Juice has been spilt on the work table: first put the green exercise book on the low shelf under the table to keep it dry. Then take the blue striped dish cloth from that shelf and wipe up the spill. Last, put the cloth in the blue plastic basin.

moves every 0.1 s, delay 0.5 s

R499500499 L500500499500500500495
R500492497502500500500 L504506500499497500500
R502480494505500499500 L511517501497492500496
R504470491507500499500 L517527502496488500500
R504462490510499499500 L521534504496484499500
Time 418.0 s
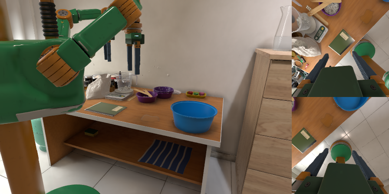C518 R487532435500600500538500408080e485482385 L448530510500600499538499407080e404479484

R504456489513498498500 L521541506498482499500
R504452488515498498500 L519545508501481498500
R503451488517498498500e495488473 L515547510503480498500
R502453489518497498500e494490474 L509549512506480498500
R501459490516497498500 L503549514508480497500
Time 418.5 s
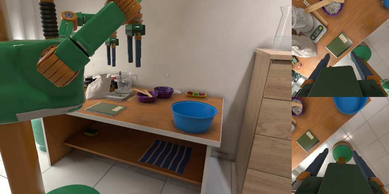C518 R489521433501600508539507408080e485479381 L454540511500600494551495414071e409481487

R500467492513497499500 L498546514508482497500e506510505
R499479495508498499500 L495539512507485497500e507507503
R500492497 L495529509506488497500e505507503
R500498498501500500500 L496519505504492498500
R499500499 L497509502
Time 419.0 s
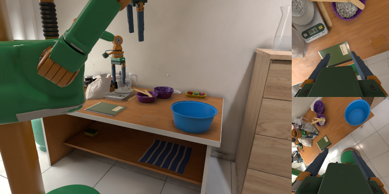C518 R491495427504592539543534416080e483472365 L461566516502600498579497438071e418488492

L499502501501499500500
hold
hold
hold
hold
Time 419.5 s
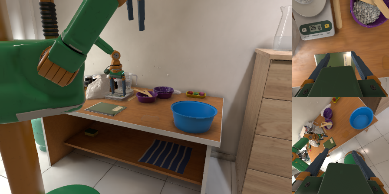C518 R491488426503588548546542421080e483471361 L459583522504600508590500457071e421493494

hold
R499500498 L499499498
hold
hold
hold
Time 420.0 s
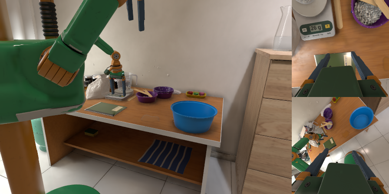C518 R491488426503588548546542421080e483471361 L459583522504600509591500458071e422493494

L500510500
L500522500501500499500
L500528501
L501529501
L501526500
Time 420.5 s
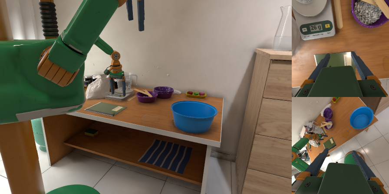C518 R491488426503588548546542421080e483471360 L459583522504600509591500458071e422493494

L500519500
L500513500
L500509499
L500508499
hold
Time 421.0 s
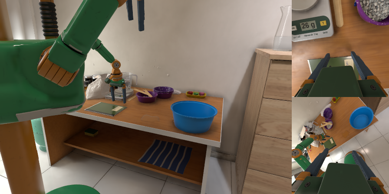C518 R491488426503588548546541421080e483471361 L459597522504599510591500458071e426500496

hold
hold
L497508494
L494508488
L491507481
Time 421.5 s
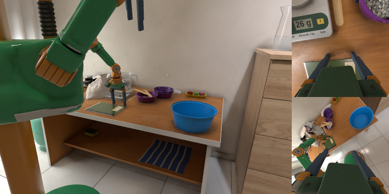C518 R490488425503587548546542421080e483471361 L459600523505599511591500458070e428504496

L500500500500500500500
hold
hold
L499500498
hold
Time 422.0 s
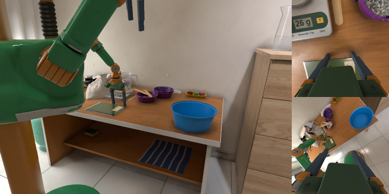C518 R490488426503588548546542421080e483471361 L459600522506599512591500458071e428502496

L499500498500500500491
L498500496
L496501492500500500508
L493501487
L489501483499499501500
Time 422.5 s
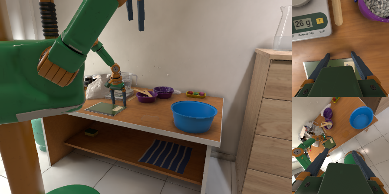C518 R491488426503588548546542421080e483471361 L459600522506599512591500458071e427502496

L489501481
L489502480498499501500
L489502480
L490502478498500502500e504494497
L488499474e499494498
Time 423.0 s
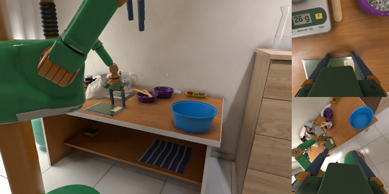C518 R491488426503588548546542421080e483471361 L458600518506599512590500457070e427500495

L491495481497500501500e491497501
L495483490e479491501
L497470495499500500490e468486500
L499470496500504497500e468485497
L502480495500509491500e474489496
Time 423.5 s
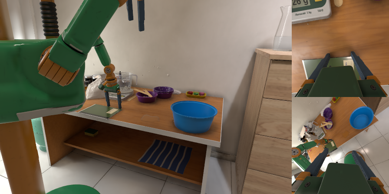C518 R491488426503588548546541421080e483471360 L453600509505599511591500458070e431494492

L502490495500509491500e485492496
L501496497e501493496
L501499499500501499472e510494496
L503502497500505493500
L506504493499511484500e495502501
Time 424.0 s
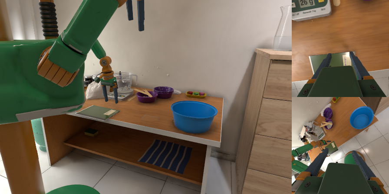C518 R490488426503588548546542421080e483471361 L451589504510599509589496454060e419487491

L509504490498510478500e502504502
L510502491498504476500e498510506
L511499491497498476500e485516510
L511497494497493475500e478522512
L509495494497490475500
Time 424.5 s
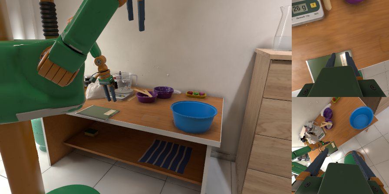C518 R491488426503588548546542421080e483471361 L453587503521597508583486446032e417483489

L506494492497487476500
L503494490497486477500
L500494488496486478500
L497493484495486477500
L493493480494486477500
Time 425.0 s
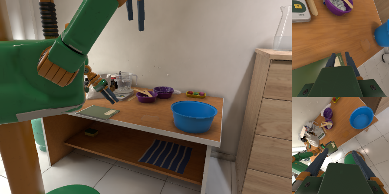C518 R490488426503588548546542421080e483471361 L459588498566575505565446446032e412490493

L487493475493486477500
L482493469492487477500
L477494463490489477500
L472495459488490478500e473545466
L473496461489492481500
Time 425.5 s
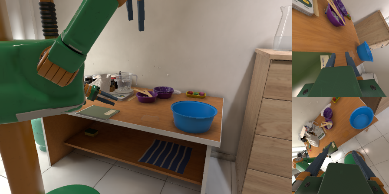C518 R491488426503588548546542421080e483471361 L459584492588541523547418467032e399509496

L477497467491494484500
L485498477494497490500
L493499488497499495500
L498500496
hold
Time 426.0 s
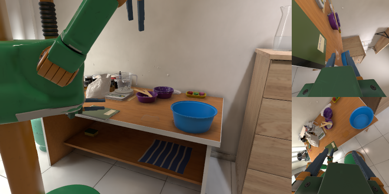C518 R490488426503588548546542421080e483471361 L446581473590509542513401492032e386537485

hold
hold
hold
L500501500
L501501501
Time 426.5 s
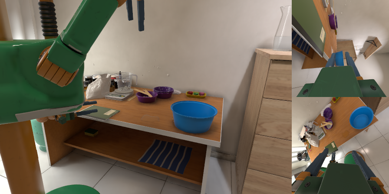C518 R490488426503588548546542421080e483471361 L440580464588500547500400500032e381545474

hold
hold
hold
L492507501
L483515504
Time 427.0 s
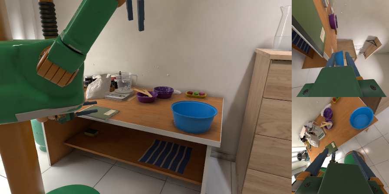C518 R490488426503588548546542421080e483471361 L440580465589500546500400500032e381545474

L478520506e494503489
L474524506499500500500e493505484
L473525507e493507480
L475525507e495509479
L481521508e498509482
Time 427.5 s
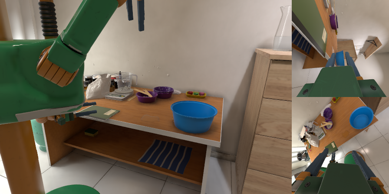C518 R491488426503588548546542421080e483471361 L438582465589500546500400500032e381545473

L491516508e499507487
L502510508
L511504508
L516501508
L516501508
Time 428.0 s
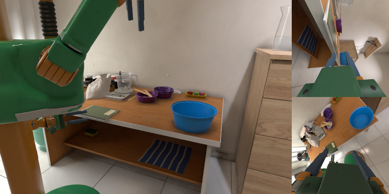C518 R490488426503588548546542421080e483471361 L426594468589499545499400500032e378549464

L514501507
L511500505
L506500503
hold
hold
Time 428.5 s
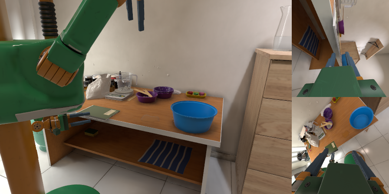C518 R490488426503588548546542421080e483471361 L428599473589500546500400500032e379551463

L500500499500500500468
hold
hold
hold
hold
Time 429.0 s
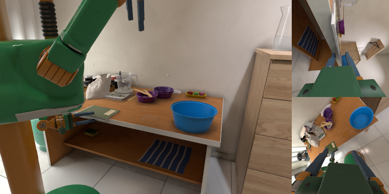C518 R490488426503588548546542421080e483471361 L432599476589500546500400501032e380551466

hold
L499494497
L498488494501501500500
L495485486501504500500
L492485477500508499500
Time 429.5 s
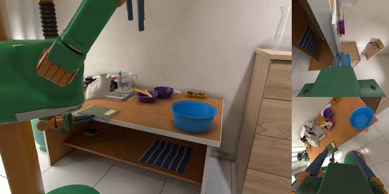C518 R490488426503588548546542421080e483471361 L433599476589500546500400501004e380551466

L488486466500512499500
L485488456500516500500
L482491450500520500500
L480494446499523500500
L480495447499523500500
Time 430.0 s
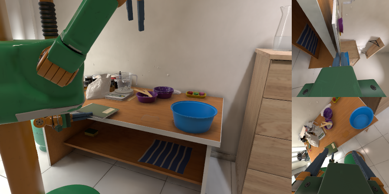C518 R490488426503588548546542421080e483471361 L431594471591501542501400501004e378548467

L481495449499522500500
L484496456499518500500
L488498467500514500500
L493499481500508500500
L498500493500503500500
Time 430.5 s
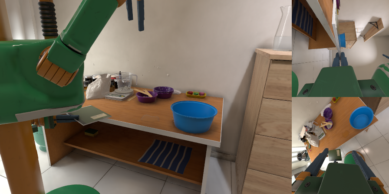C518 R490488426503588548546542421080e483471361 L422588446600502509502400502004e375545466

hold
hold
hold
R500503499 L500502500e502504501
R500507499e500507500 L500507500e502509501
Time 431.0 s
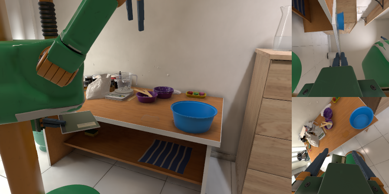C518 R490488425503588548546542421080e483471361 L415587429599502485502400503004e374545463

R501512499e500512500 L500512499e501513500
R501516499e500516500 L500516499e500516500
R500521499e501520499 L500520500e500520499
R500524500e502522498 L500524500e500523498
R500525500e502522498 L500525499e501523497
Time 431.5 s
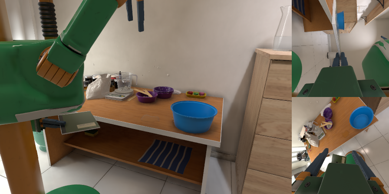C518 R490489425503588548546541421080e483471361 L415588428599502484502400503004e374545464

R500521499e501520499 L500521499e500520499
R500519498e500519500 L500519500e500519501
R500520499e500520500 L500519500e500519501
R500521500e500520500 L500520500e500520500
R500519499e499519501 L500520500e500520500
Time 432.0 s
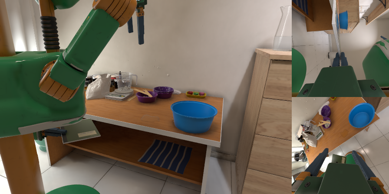C518 R490500426503588548546542421080e483481360 L415599428599501484502400503004e374556463

R500520499e500520500 L500520499e500520500
R500521499e501520500 L500520499e500520499
R500520499e500520500 L500520500e500519500
R500520499e500520500 L501520500e500520500
R500519500e499519501 L500519500e500519501
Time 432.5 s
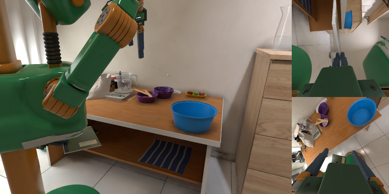C518 R490511425503588548546542421080e484492359 L415610428599502484502400503004e375567463

R501520500e500519501 L500519500e500520500
R500519499e500520501 L500519500e500519500
R500519499e499519500 L500519499e500519500
R500519499e499519500 L500519499e500519500
R500520499e500520500 L500520500e500520500
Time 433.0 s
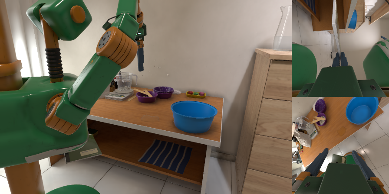C518 R490521425503588548546542421080e484504359 L415620428599502484502400503004e375578462

R500520500e500520500 L500520500e500520500
R500521500e500520500 L500520500e500520500
R500520499e500520501 L500519500e500520501
R500519499e500520501 L500519500e500519501
R500517500e498519502 L500517499e499518502
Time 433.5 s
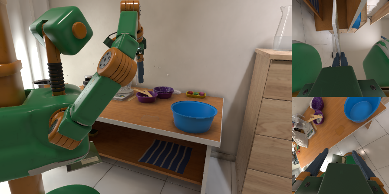C518 R490532425503588548546542421080e484514359 L415631428599502484502400503004e375589462

R501513500e496516504 L500513499e499515504
R501508499e498510503 L500508500e500510503
Le500504500
hold
hold
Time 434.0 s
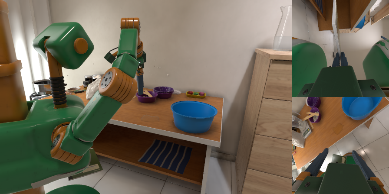C518 R490544425503588548546542421080e484526360 L415643428599502484502400503004e375600463

hold
L513498509501493499500
L528495519502486498500
L538493526503481497500
L543492531504477496500
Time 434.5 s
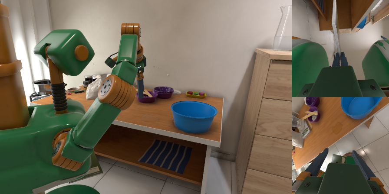C518 R490547425503588548546542421080e483530361 L415646428599502484502400503004e374605464

L546490535504474496500
L547490537503472497500
L546490537502472497500
L543490537501473498500
L542490539500472498500
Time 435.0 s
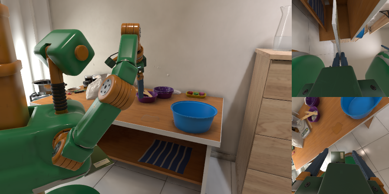C518 R491547425503588548546542421080e483530361 L428644437600499507499400499004e375604465

L539490539499473498500e522526478
L535491541498474500500e529526479
L532492543496474500500e534524479
L526494546494477501500
L518496548493482501500
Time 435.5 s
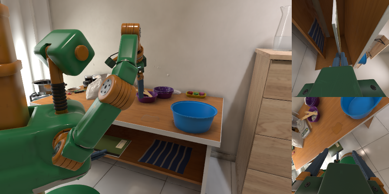C518 R491547425503588548546541421080e483530361 L451639456585494552496400494004e378611458

L506500547493490501500
L496503544494498502500
L487505536497507502500
L481506528499513501500
L480506519500516500500
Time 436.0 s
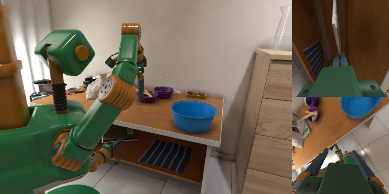C518 R491547425503588548546542421080e483530361 L471635483546499589499400500004e395625447

L481506513501515500500
L482506510502515500500
L483506508502514499500
L484506506502514499500
L484505505503514499500
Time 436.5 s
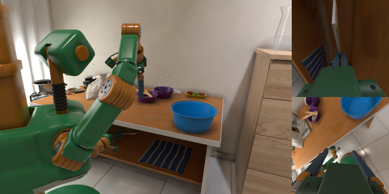C518 R491547425503588548546542421080e483530361 L465638503554507584501400507004e388619460

R499500499 L484505505503513499500
L485505505503513499500
L487504504502511499500
L489503503501509499500
L494501501
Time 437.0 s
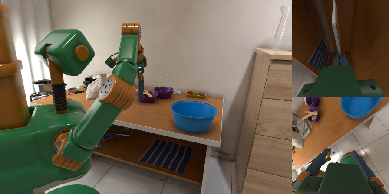C518 R491547426503588548546542421080e483530361 L456641508577503564501400504004e379601475

L498500500501501500500
hold
hold
R500502499 L500501500
R500506499e500506500 L500505500e502505502
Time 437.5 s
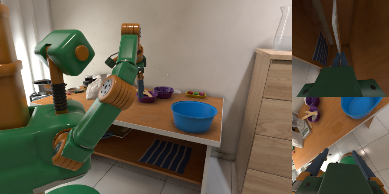C518 R490547426503588548546542421080e483530361 L449644510589500546500400501004e380595480

R500512499e499513501 L500511499e502511503
R499518499e499518501 L500517499e500518501
R499523499e501522499 L500523500e500523499
R499527499e504524496 L500527500e501527497
R500525499e503522497 L499524500e500524498
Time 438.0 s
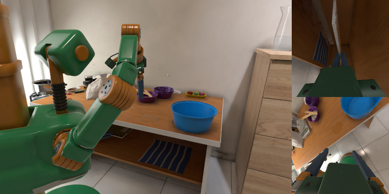C518 R491547425503588548546541421080e483531360 L449644510589500546500400500004e380596480

R500521499e500520500 L499520500e500520500
R499519499e499520501 L500519499e500519500
R499520499e500520501 L500519499e500520500
R500520499e500520501 L500519500e500520500
R500519499e499520501 L500519500e500520500
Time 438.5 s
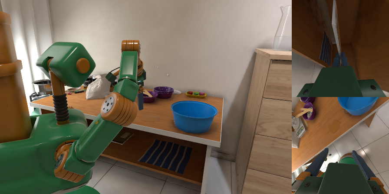C518 R490560426504588548546542421080e484541359 L449657510589500546500400500004e381607480

R500520499e499520501 L500520500e500520500
R500520499e500520501 L500519500e500520500
R500520499e500520501 L500519500e500519500
R499520499e500520501 L500519500e500520500
R499517499e498519502 L500517500e500517501
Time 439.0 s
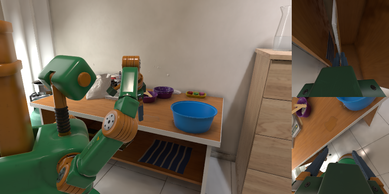C518 R491571425503588548546542421080e484552359 L449668510589500546500400500004e381618480

R500512499e496516505 L500511499e499512504
R500506500 L500505499
hold
hold
hold
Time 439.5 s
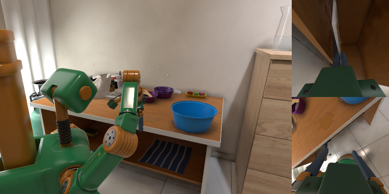C518 R490582425503588548546542421080e484564359 L449679510589500546500400500004e381629480

hold
L499508501
L499517502
L499520502501499500500
L499520502
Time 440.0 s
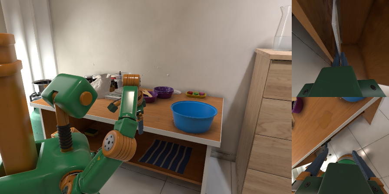C518 R491585426503588548546542421080e483568361 L449681510589500546500400500004e381633481

L499516501
L499511501499500501540
L500505500499500501540
L500501500500500501531
hold
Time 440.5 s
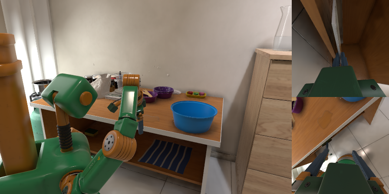C518 R491585426503588548546542421080e483568361 L449688511589499546499400499004e382639477

hold
hold
L501505505
L502509510501499500500
L502510514
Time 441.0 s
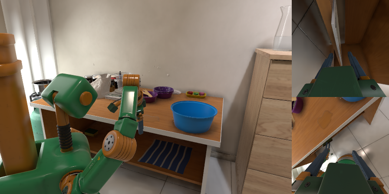C518 R491585426503588548546542421080e483568361 L449693511589500546500400500050e384644475

L502510516500499500500
L502510514
L502509512
L504505513
L506504517
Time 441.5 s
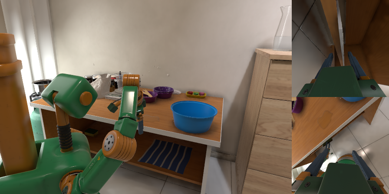C518 R491585426503588548546542421080e483568361 L449695514589500546500400499050e386646475

L506504518
R500500500 L505504515
L503503509
hold
hold
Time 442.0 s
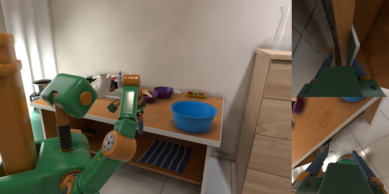C518 R490585425503587548546542421080e483568361 L451699521589499546499400499051e395652474

hold
L497499499500499500500
L493495496
L484493489
L474493484500501500500
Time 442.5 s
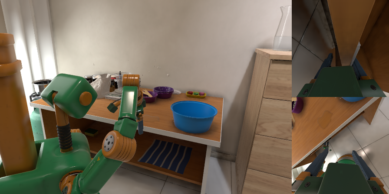C518 R490585425503587548546542421080e483568361 L453699526589499546500400499052e402655475

L467495479500502500500
L466496475501503500510
L477495471503506502500
L492493469505510504521
L509488467507514505500
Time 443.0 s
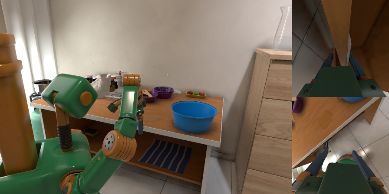C518 R491585426503588548546542421080e483568361 L448697523588500547500400500050e394651476

L523483467510518505503
L534477473514519504500
L542473480516517503500
L546471488517515502500
L548470497517512501500
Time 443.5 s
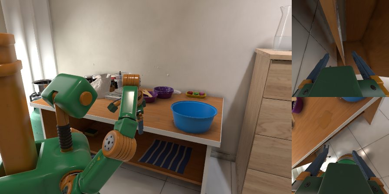C518 R491585425503588548546542421080e483568361 L436694509593503537505400495076e383644474

L550471504518509501500e520480520
L551472508518507501500
L548475511517505502500
L547478514518502504500
L546482515518500505500
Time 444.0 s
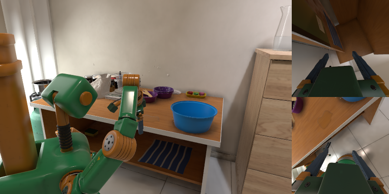C518 R491585425503588548546541421080e483568361 L458681499599504510507406466079e385631485

L542487515516499506500
L538491515515498508500
L536495515515496510500
L533499513515495511500
L530502512514494512500
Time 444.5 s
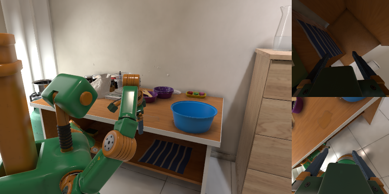C518 R491585425503588548546541421080e483568361 L483669505600507502507421439079e394624493

L527506511513494514500
L525510509512494516500
L521512507512493517500
L519515506511492519500
L518518506511492520500
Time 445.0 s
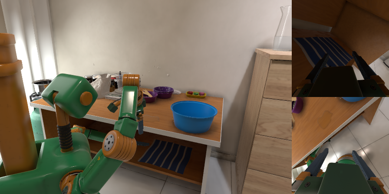C518 R491585425503588548546541421080e483568361 L506666513597524511523446419079e402631493

L517519504510493521500
L513517502508494519500
L509513501507495516500
L505507500504497509500
hold
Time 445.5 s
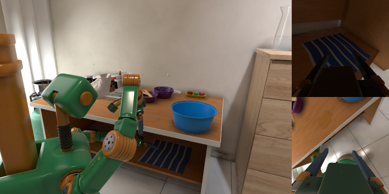C518 R491585425503588548546541421080e483568361 L520673517582549530546476414079e418638492

hold
L500499500
L501500500
L503506502
L505513504501499501500
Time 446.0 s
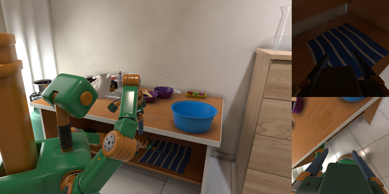C518 R491585425503588548546541421080e483568361 L525681518564564543556500417079e436639486

L507517505
L508519505500500500500
L506516503
L502513501
L500509500
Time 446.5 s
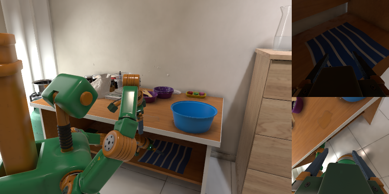C518 R491585425503588548546542421080e483568361 L526683519564564543556500417079e437640486

L500507500500500500484
L499506499
L497506500500500502490
L497506500500500502490
L496506499500499502490
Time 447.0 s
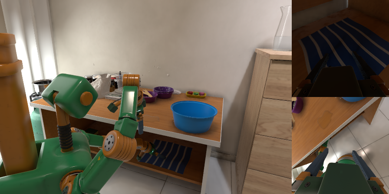C518 R491585425503588548546542421080e483568361 L529692521564564543556500417079e443641481

L496506499500499502490
L496506499500500502490
L496506499500500502490
L496506500500500502490
L496506500500500502490
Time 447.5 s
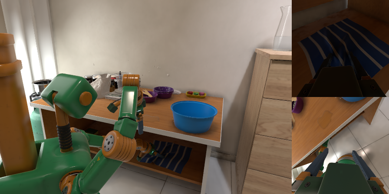C518 R490585425503587548546542421080e483568361 L530692520565563543556500417054e444641480

L496506500499499502490
L497506500499499502490
L497506500500500502491
L497506500500500502492
L498506500499499502495
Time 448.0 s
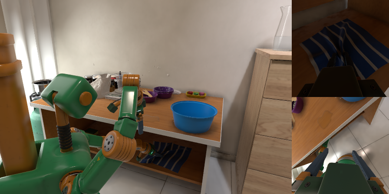C518 R490585425503587548546542421080e483568361 L529692520565563543555500417026e443642481

hold
hold
hold
L496498498500500502500
L493489497
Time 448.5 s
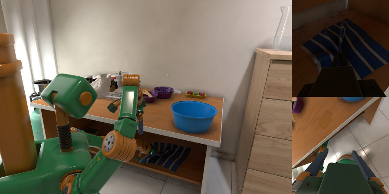C518 R490584425503587548546542421080e483568361 L529692520565563543556500417003e442642481

L492477494
L489469490500500499500
L489465485500499496500
L490462480501497493500
L495462474501495489500
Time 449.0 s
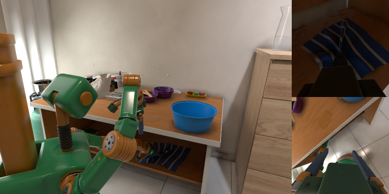C518 R491585425503588548546542421080e483568361 L528692520563564544556501417002e441642481

L499461468501493484500
L504460463501493481500
L507460461501494479500e508512486
L509462459499497478500
L511466458498503479500
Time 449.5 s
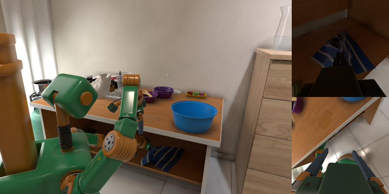C518 R491585425503588548546542421080e483568361 L522673511566559546559497419002e432641487

L514477461496510485500
L516488463495516490500
L515501468495520496500
L514511474495523502500
L511517476496523507500e496484518
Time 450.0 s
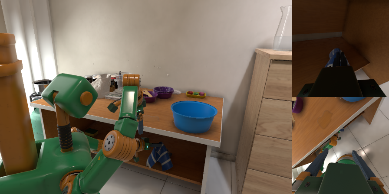C518 R491585425503588548546542421080e483568361 L525652491578533553561474425002e434648480

L508519474497522511500
L505520470500518513500
L503518465502515515500
L502515459504511516500
L500512454506507516500
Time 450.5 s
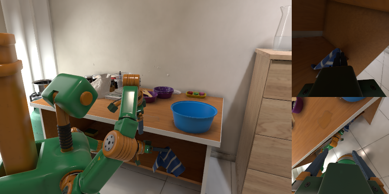C518 R491585425503588548546542421080e483568361 L533651473593529522532462413002e433648480

L498507453507502514500
L497503453508499512500e537491468
L497498455509496510500
L496496457509494510500
L495495460509494509500
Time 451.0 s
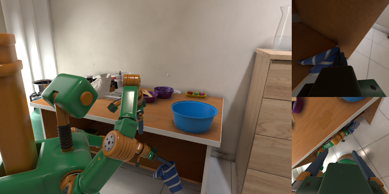C518 R491585425503588548546541421080e483568361 L536661454585553498516471406002e441641482

L495494461509494507500
L496494468507495505500
L497495476505496504500
L498498487
L499499496500500500500
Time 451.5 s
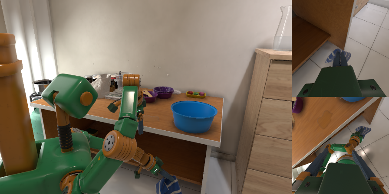C518 R491585425503588548546541421080e483568361 L534661431572568512525490404002e461636462

hold
hold
hold
R499498500 L500498500
R499495500e500495500 L500495500e501493500
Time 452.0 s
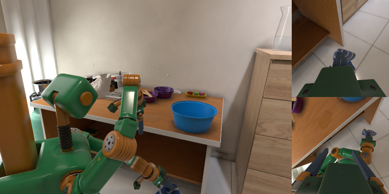C518 R491585425503588548546542421080e483568361 L532659416563573527534505406002e467629441

R499491500e501490500 L500490500e500488501
R499487500e501487500 L500487501e500486500
R499484501e501484500 L499484501e500484500
R499481501e500481500 L499480500e500481499
R500478500e499479502 L499477500e500479499
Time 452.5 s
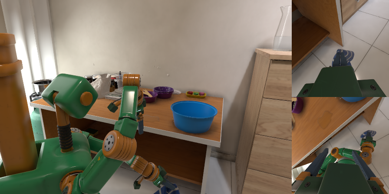C518 R491584425503588548546542421080e483568361 L533658416563573526534505406002e467629441

R500474500e498478505 L500474500e501477499
R499475500e499479504 L500476500e501477499
R499479501e500480500 L499479500e500479500
R499480501e500480500 L499480501e500480500
R499480500e500480500 L500479501e500480499
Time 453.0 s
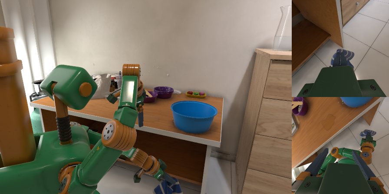C518 R491575425503588548546542421080e483560361 L533649416563573527534505406002e467620441

R499479500e500480500 L500479500e500479499
R500480500e501480500 L499481500e500480499
R499481500e501481500 L499480500e500480500
R499481500e501481500 L500480500e500480500
R499479501e500480501 L500479500e500479499
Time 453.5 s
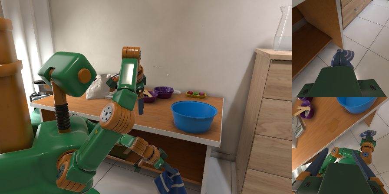C518 R491562425503588548546542421080e482548362 L533636416563573526534505406002e468608441

R499480501e501480500 L499479500e500480500
R499480500e500480500 L499479501e500480500
R499479500e500480501 L499479501e500480500
R499480500e501481500 L499481500e500480499
R499481500e501481499 L499481500e500480499
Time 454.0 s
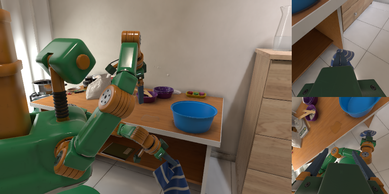C518 R491551425503588548546542421080e482536362 L533625416563573526534505406002e468597441

R499480501e500480501 L500479500e500479499
R499480501e500480501 L500479500e500480499
R499481500e501480499 L499480500e500480500
R499480500e501481500 L499481501e500480500
R499479500e500480501 L499479501e500479500
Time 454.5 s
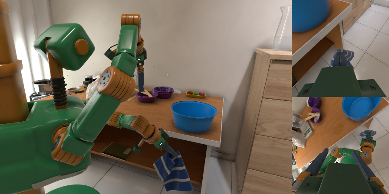C518 R491541425503588548546542421080e482525362 L533615416563573527534505406002e468586441

R499480500e501480500 L499480500e500480499
R499480500e500480501 L499479500e500480499
R499480501e501481500 L499480500e500480499
R499481501e501481500 L499480501e500480500
R499480500e500480501 L500479501e500479500
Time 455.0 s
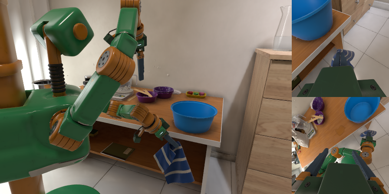C518 R491528425503588548545542421080e482514362 L533603416563573526534505406002e468574441

R499479500e500480501 L500479500e500479499
R499480500e500480501 L499480500e500480499
R499481501e501481500 L499481500e500481500
R499481501e501481500 L499480500e500480500
R499482500e501481499 L499481500e500481500
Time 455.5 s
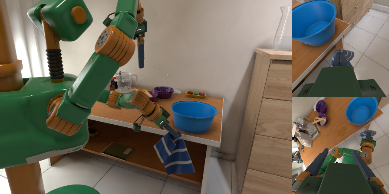C518 R491517425503588548546542421080e482503362 L533591416563573526534505406002e467563441

R499484500e502482497 L499484501e499482500
R499487500e504484496 L499487501e499484500
R499491500e503490498 L499491500e500489500
R499494500e500495501 L499494500
hold
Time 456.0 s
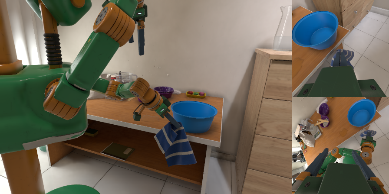C518 R491507425503588548546542421080e482491362 L533582416563573526534505406002e468552441

hold
R498500501
hold
hold
L498498502499504499500
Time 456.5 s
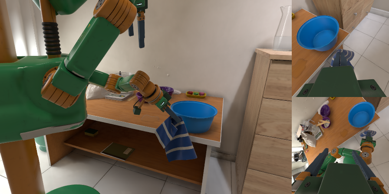C518 R491501425503587548546542421080e483484360 L533576416563573526534505406002e467545441

L496497504497509497500
L494496507495513495500
L493493509494515493500
L490489511493517492500
L486483514491518492500
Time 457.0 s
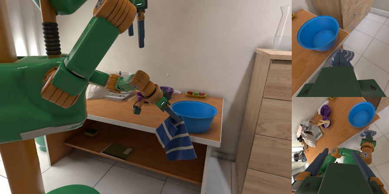C518 R491501425503588548546542421080e483484361 L533575416564573526533504406002e467545442

L481474518490516493500
L477466523490512494500
L476462528491504497500
L476460533492497500500
L476465540496492504500e489477522
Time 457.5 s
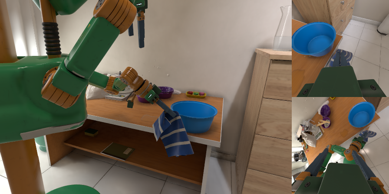C518 R491501425503587548546542421080e483484361 L529571420576565497505490401002e462552461

L477472547501487508500e493472519
L480484553506484511500e491466519
L483496557511483513500e485462520
L486511555513485514500e483473516
L489523548512487514500e486486510
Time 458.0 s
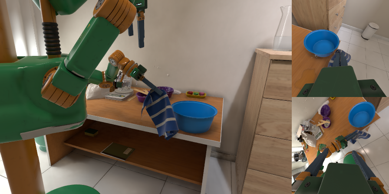C518 R491501426503587548546542421080e483484361 L516552436579558479494473404002e449550481

L492535531508492512500
L495545515504496510500
L497552505501498509500
L497555499499499509500
L497554496498500508500
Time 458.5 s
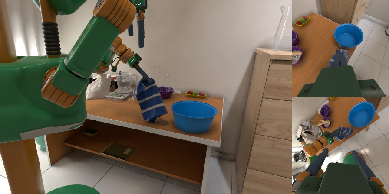C518 R491501426503588548546542421080e483484361 L507550465566575509524491403002e441534492

L497550495498500507500
L497543494499500505500
L497535494499500503500
L497526494
L497518495
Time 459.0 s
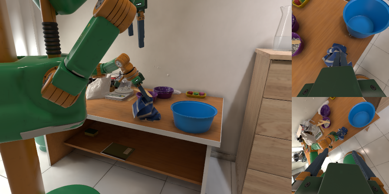C518 R491501426503588548546542421080e483484360 L505577471550585516530500405002e437541493

L498509497
hold
hold
L508503500
L517504502
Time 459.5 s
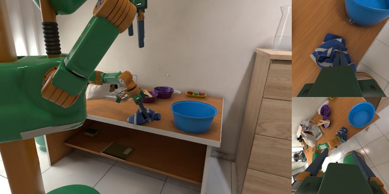C518 R491501426503588548546542421080e483484361 L504597468545588514530500405002e436549490

L519503511
L515503520
L501503524
L486502523
L475502514
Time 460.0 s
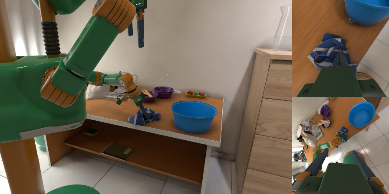C518 R490501425503588548546542421080e483484361 L506598467544588514530500405002e437551489

L470502501
L475502487
R499500498 L486502476
L502502470
L517502469
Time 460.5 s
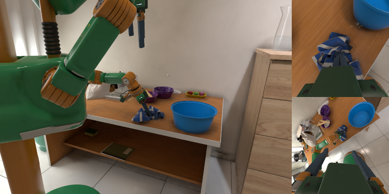C518 R491501425503588548545542421080e483484361 L506598477546588513529499404002e434549491

L530502478
L537501490
R500500500 L537501507
L530501522
L516501533
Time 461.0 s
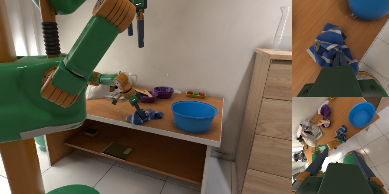C518 R490501425503588548546541421080e483484360 L500599467545588515530501405002e432551491

L502500539
R499500500 L487500538
L474501532e471493519
L463501521
L458501510
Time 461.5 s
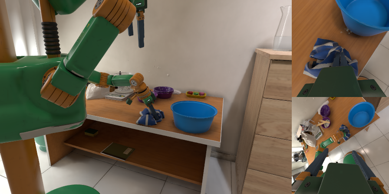C518 R491501425503588548545542421080e483484361 L517599469544589513529500404002e445551484

L459501496
L463501484
R500500499 L472501472
L482501464
L497501461
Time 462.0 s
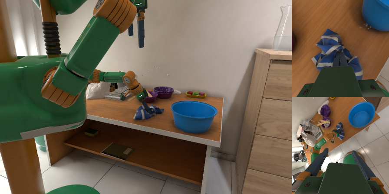C518 R491501425503588548546542421080e483484360 L505599485546588514530500404002e431548492

L510502461
L523502465
L533501472
L539501483
L542501494e528497484
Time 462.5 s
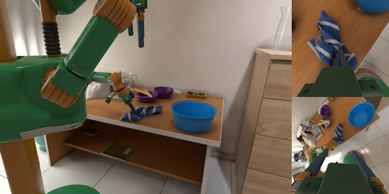C518 R490501426503588548546542421080e483484361 L491599472545588515530500405002e421547495

L540501507e520493490
L536501519
L525501531
L514501538
L499501541
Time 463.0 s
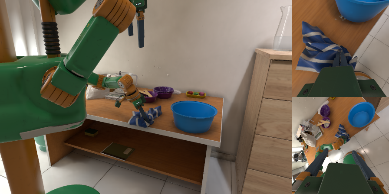C518 R491501425504588548546541421080e483484361 L506599458543589514530501405002e441554485

L485500539
L472500531
L464501520
L462501504
L464501490
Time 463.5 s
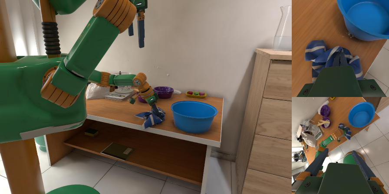C518 R491501425503588548546542421080e483484360 L520599470544589513529499404002e447550483

L477501477
L492500470
L507495474
L516488483
L514475492500501499500
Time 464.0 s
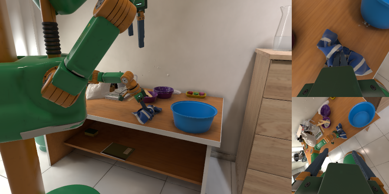C518 R491501426503588548546542421080e483484360 L506599483546588514530500405002e430549493

L510461497500501496500e511484502
L511452497501503493500
L514447496502504490500
L517443495502504488500
L517442494503505487500
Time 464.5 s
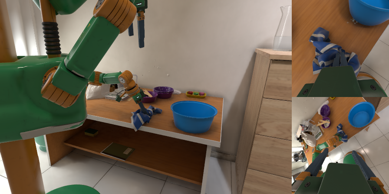C518 R491501426503588548546542421080e483484361 L504595471544589514530500405002e434550490

L517441494503505487500
L518442494502505487500
L522447493502505488500
L526453491502504488500
L533462489502504489500
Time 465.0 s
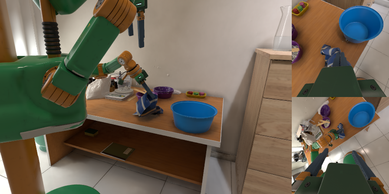C518 R491501426503588548546542421080e483484360 L512566469558580513524498403002e440541491

L540469487502503491500
L543473486502503491500
L543475486501503491500
L543475486501503491500
L542475486502502491500
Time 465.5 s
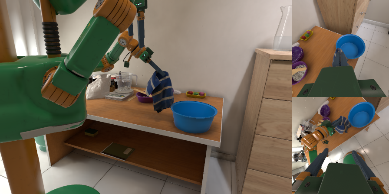C518 R491501426503588548546541421080e483484360 L524538465574566510515498401002e448530488

L537478488502502492500
L529482491501502493500
L516488495
L504495499
hold
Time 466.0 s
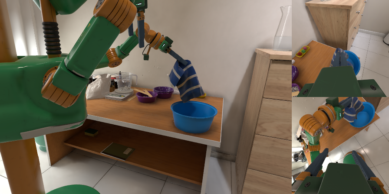C518 R491501425503588548546541421080e483484360 L548525457582557507509499400002e461521474

L499500501500500499500
hold
hold
hold
hold
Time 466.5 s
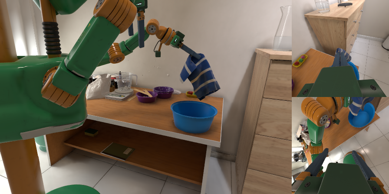C518 R491501425503588548546542421080e483484360 L559519454586551506507500400002e465515463

hold
L498499499
hold
hold
hold
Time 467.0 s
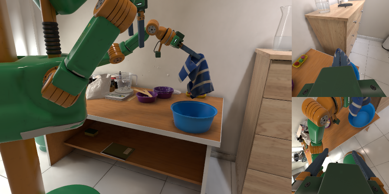C518 R491501425503588548546542421080e483484360 L559519454586550506507500400002e465515463

L500514500500500501500
L501528500500500503500
L502538500500500505500
L502545500500500506500
L502548500500500506500e501518501
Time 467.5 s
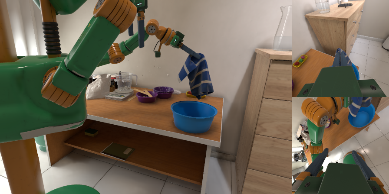C518 R491501425503588548546542421080e483484360 L558519454586550506507500400002e465515463

L502549501499501506500
L502549501499501506500
L502550500500500505500
L502547500500500505500
L501544500500500505500
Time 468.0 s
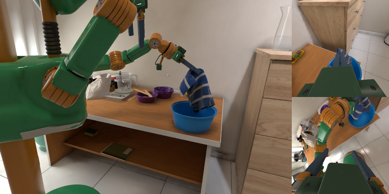C518 R491501425503588548546542421080e483484360 L560538454582556506508500400002e466524464

L500540500500500504500
L500533500
L499525500500500501500
L498517500
L498509499
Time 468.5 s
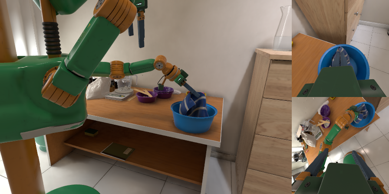C518 R491501425503588548546542421080e483484360 L562565454576565505507500400002e467534462

hold
hold
hold
hold
L499498500500500500540
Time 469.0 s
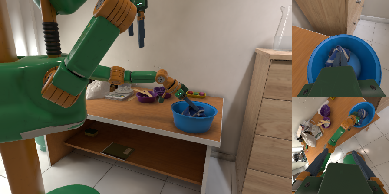C518 R491501425503588548546542421080e483484360 L562580454574567505507500400002e467539458

L499497500500500500540
L498495500500500500538
L497493500500500500521
L496488500
L494481499500500499509
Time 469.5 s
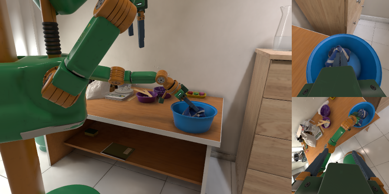C518 R491501425503588548546542421080e483484360 L562580454574567505507500400002e467540458

L492473499
L490467499500500500506
L486463499e497483515
L483461498500500500505e497484514
L480459498e496486512
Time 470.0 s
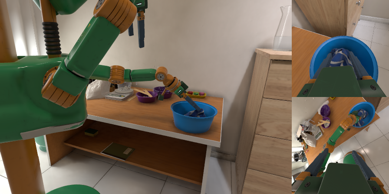C518 R491501425503588548546542421080e483484360 L562576454574567505507500400066e467539459

L479461498499500501503e496484510
L481466498e497484507
L485472498500500500500e498486504
L492485499
L497495500
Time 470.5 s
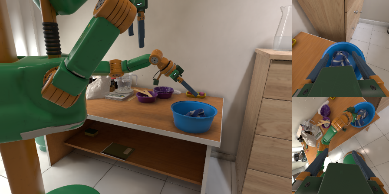C518 R491501425503588548546542421080e483484360 L555556454574566506507500400077e465533467

hold
hold
hold
hold
hold
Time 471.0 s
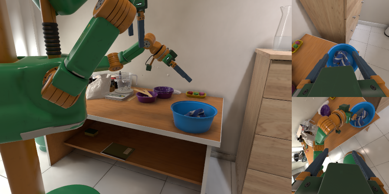C518 R491501425503588548546542421080e483484361 L547542453574567506507500400080e463526471

hold
hold
hold
hold
hold
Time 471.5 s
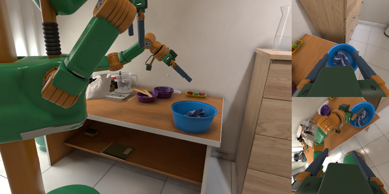C518 R491501425503588548546542421080e483484361 L547542453574567505507500400080e463526471

hold
hold
hold
hold
hold
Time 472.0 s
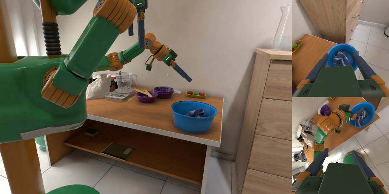C518 R491501425503588548546542421080e483484361 L548542453574567505507500400080e463526471

hold
hold
hold
hold
hold
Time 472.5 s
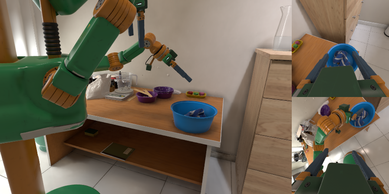C518 R491501425503588548546542421080e483484361 L548542453574567505507500400080e463526471

done
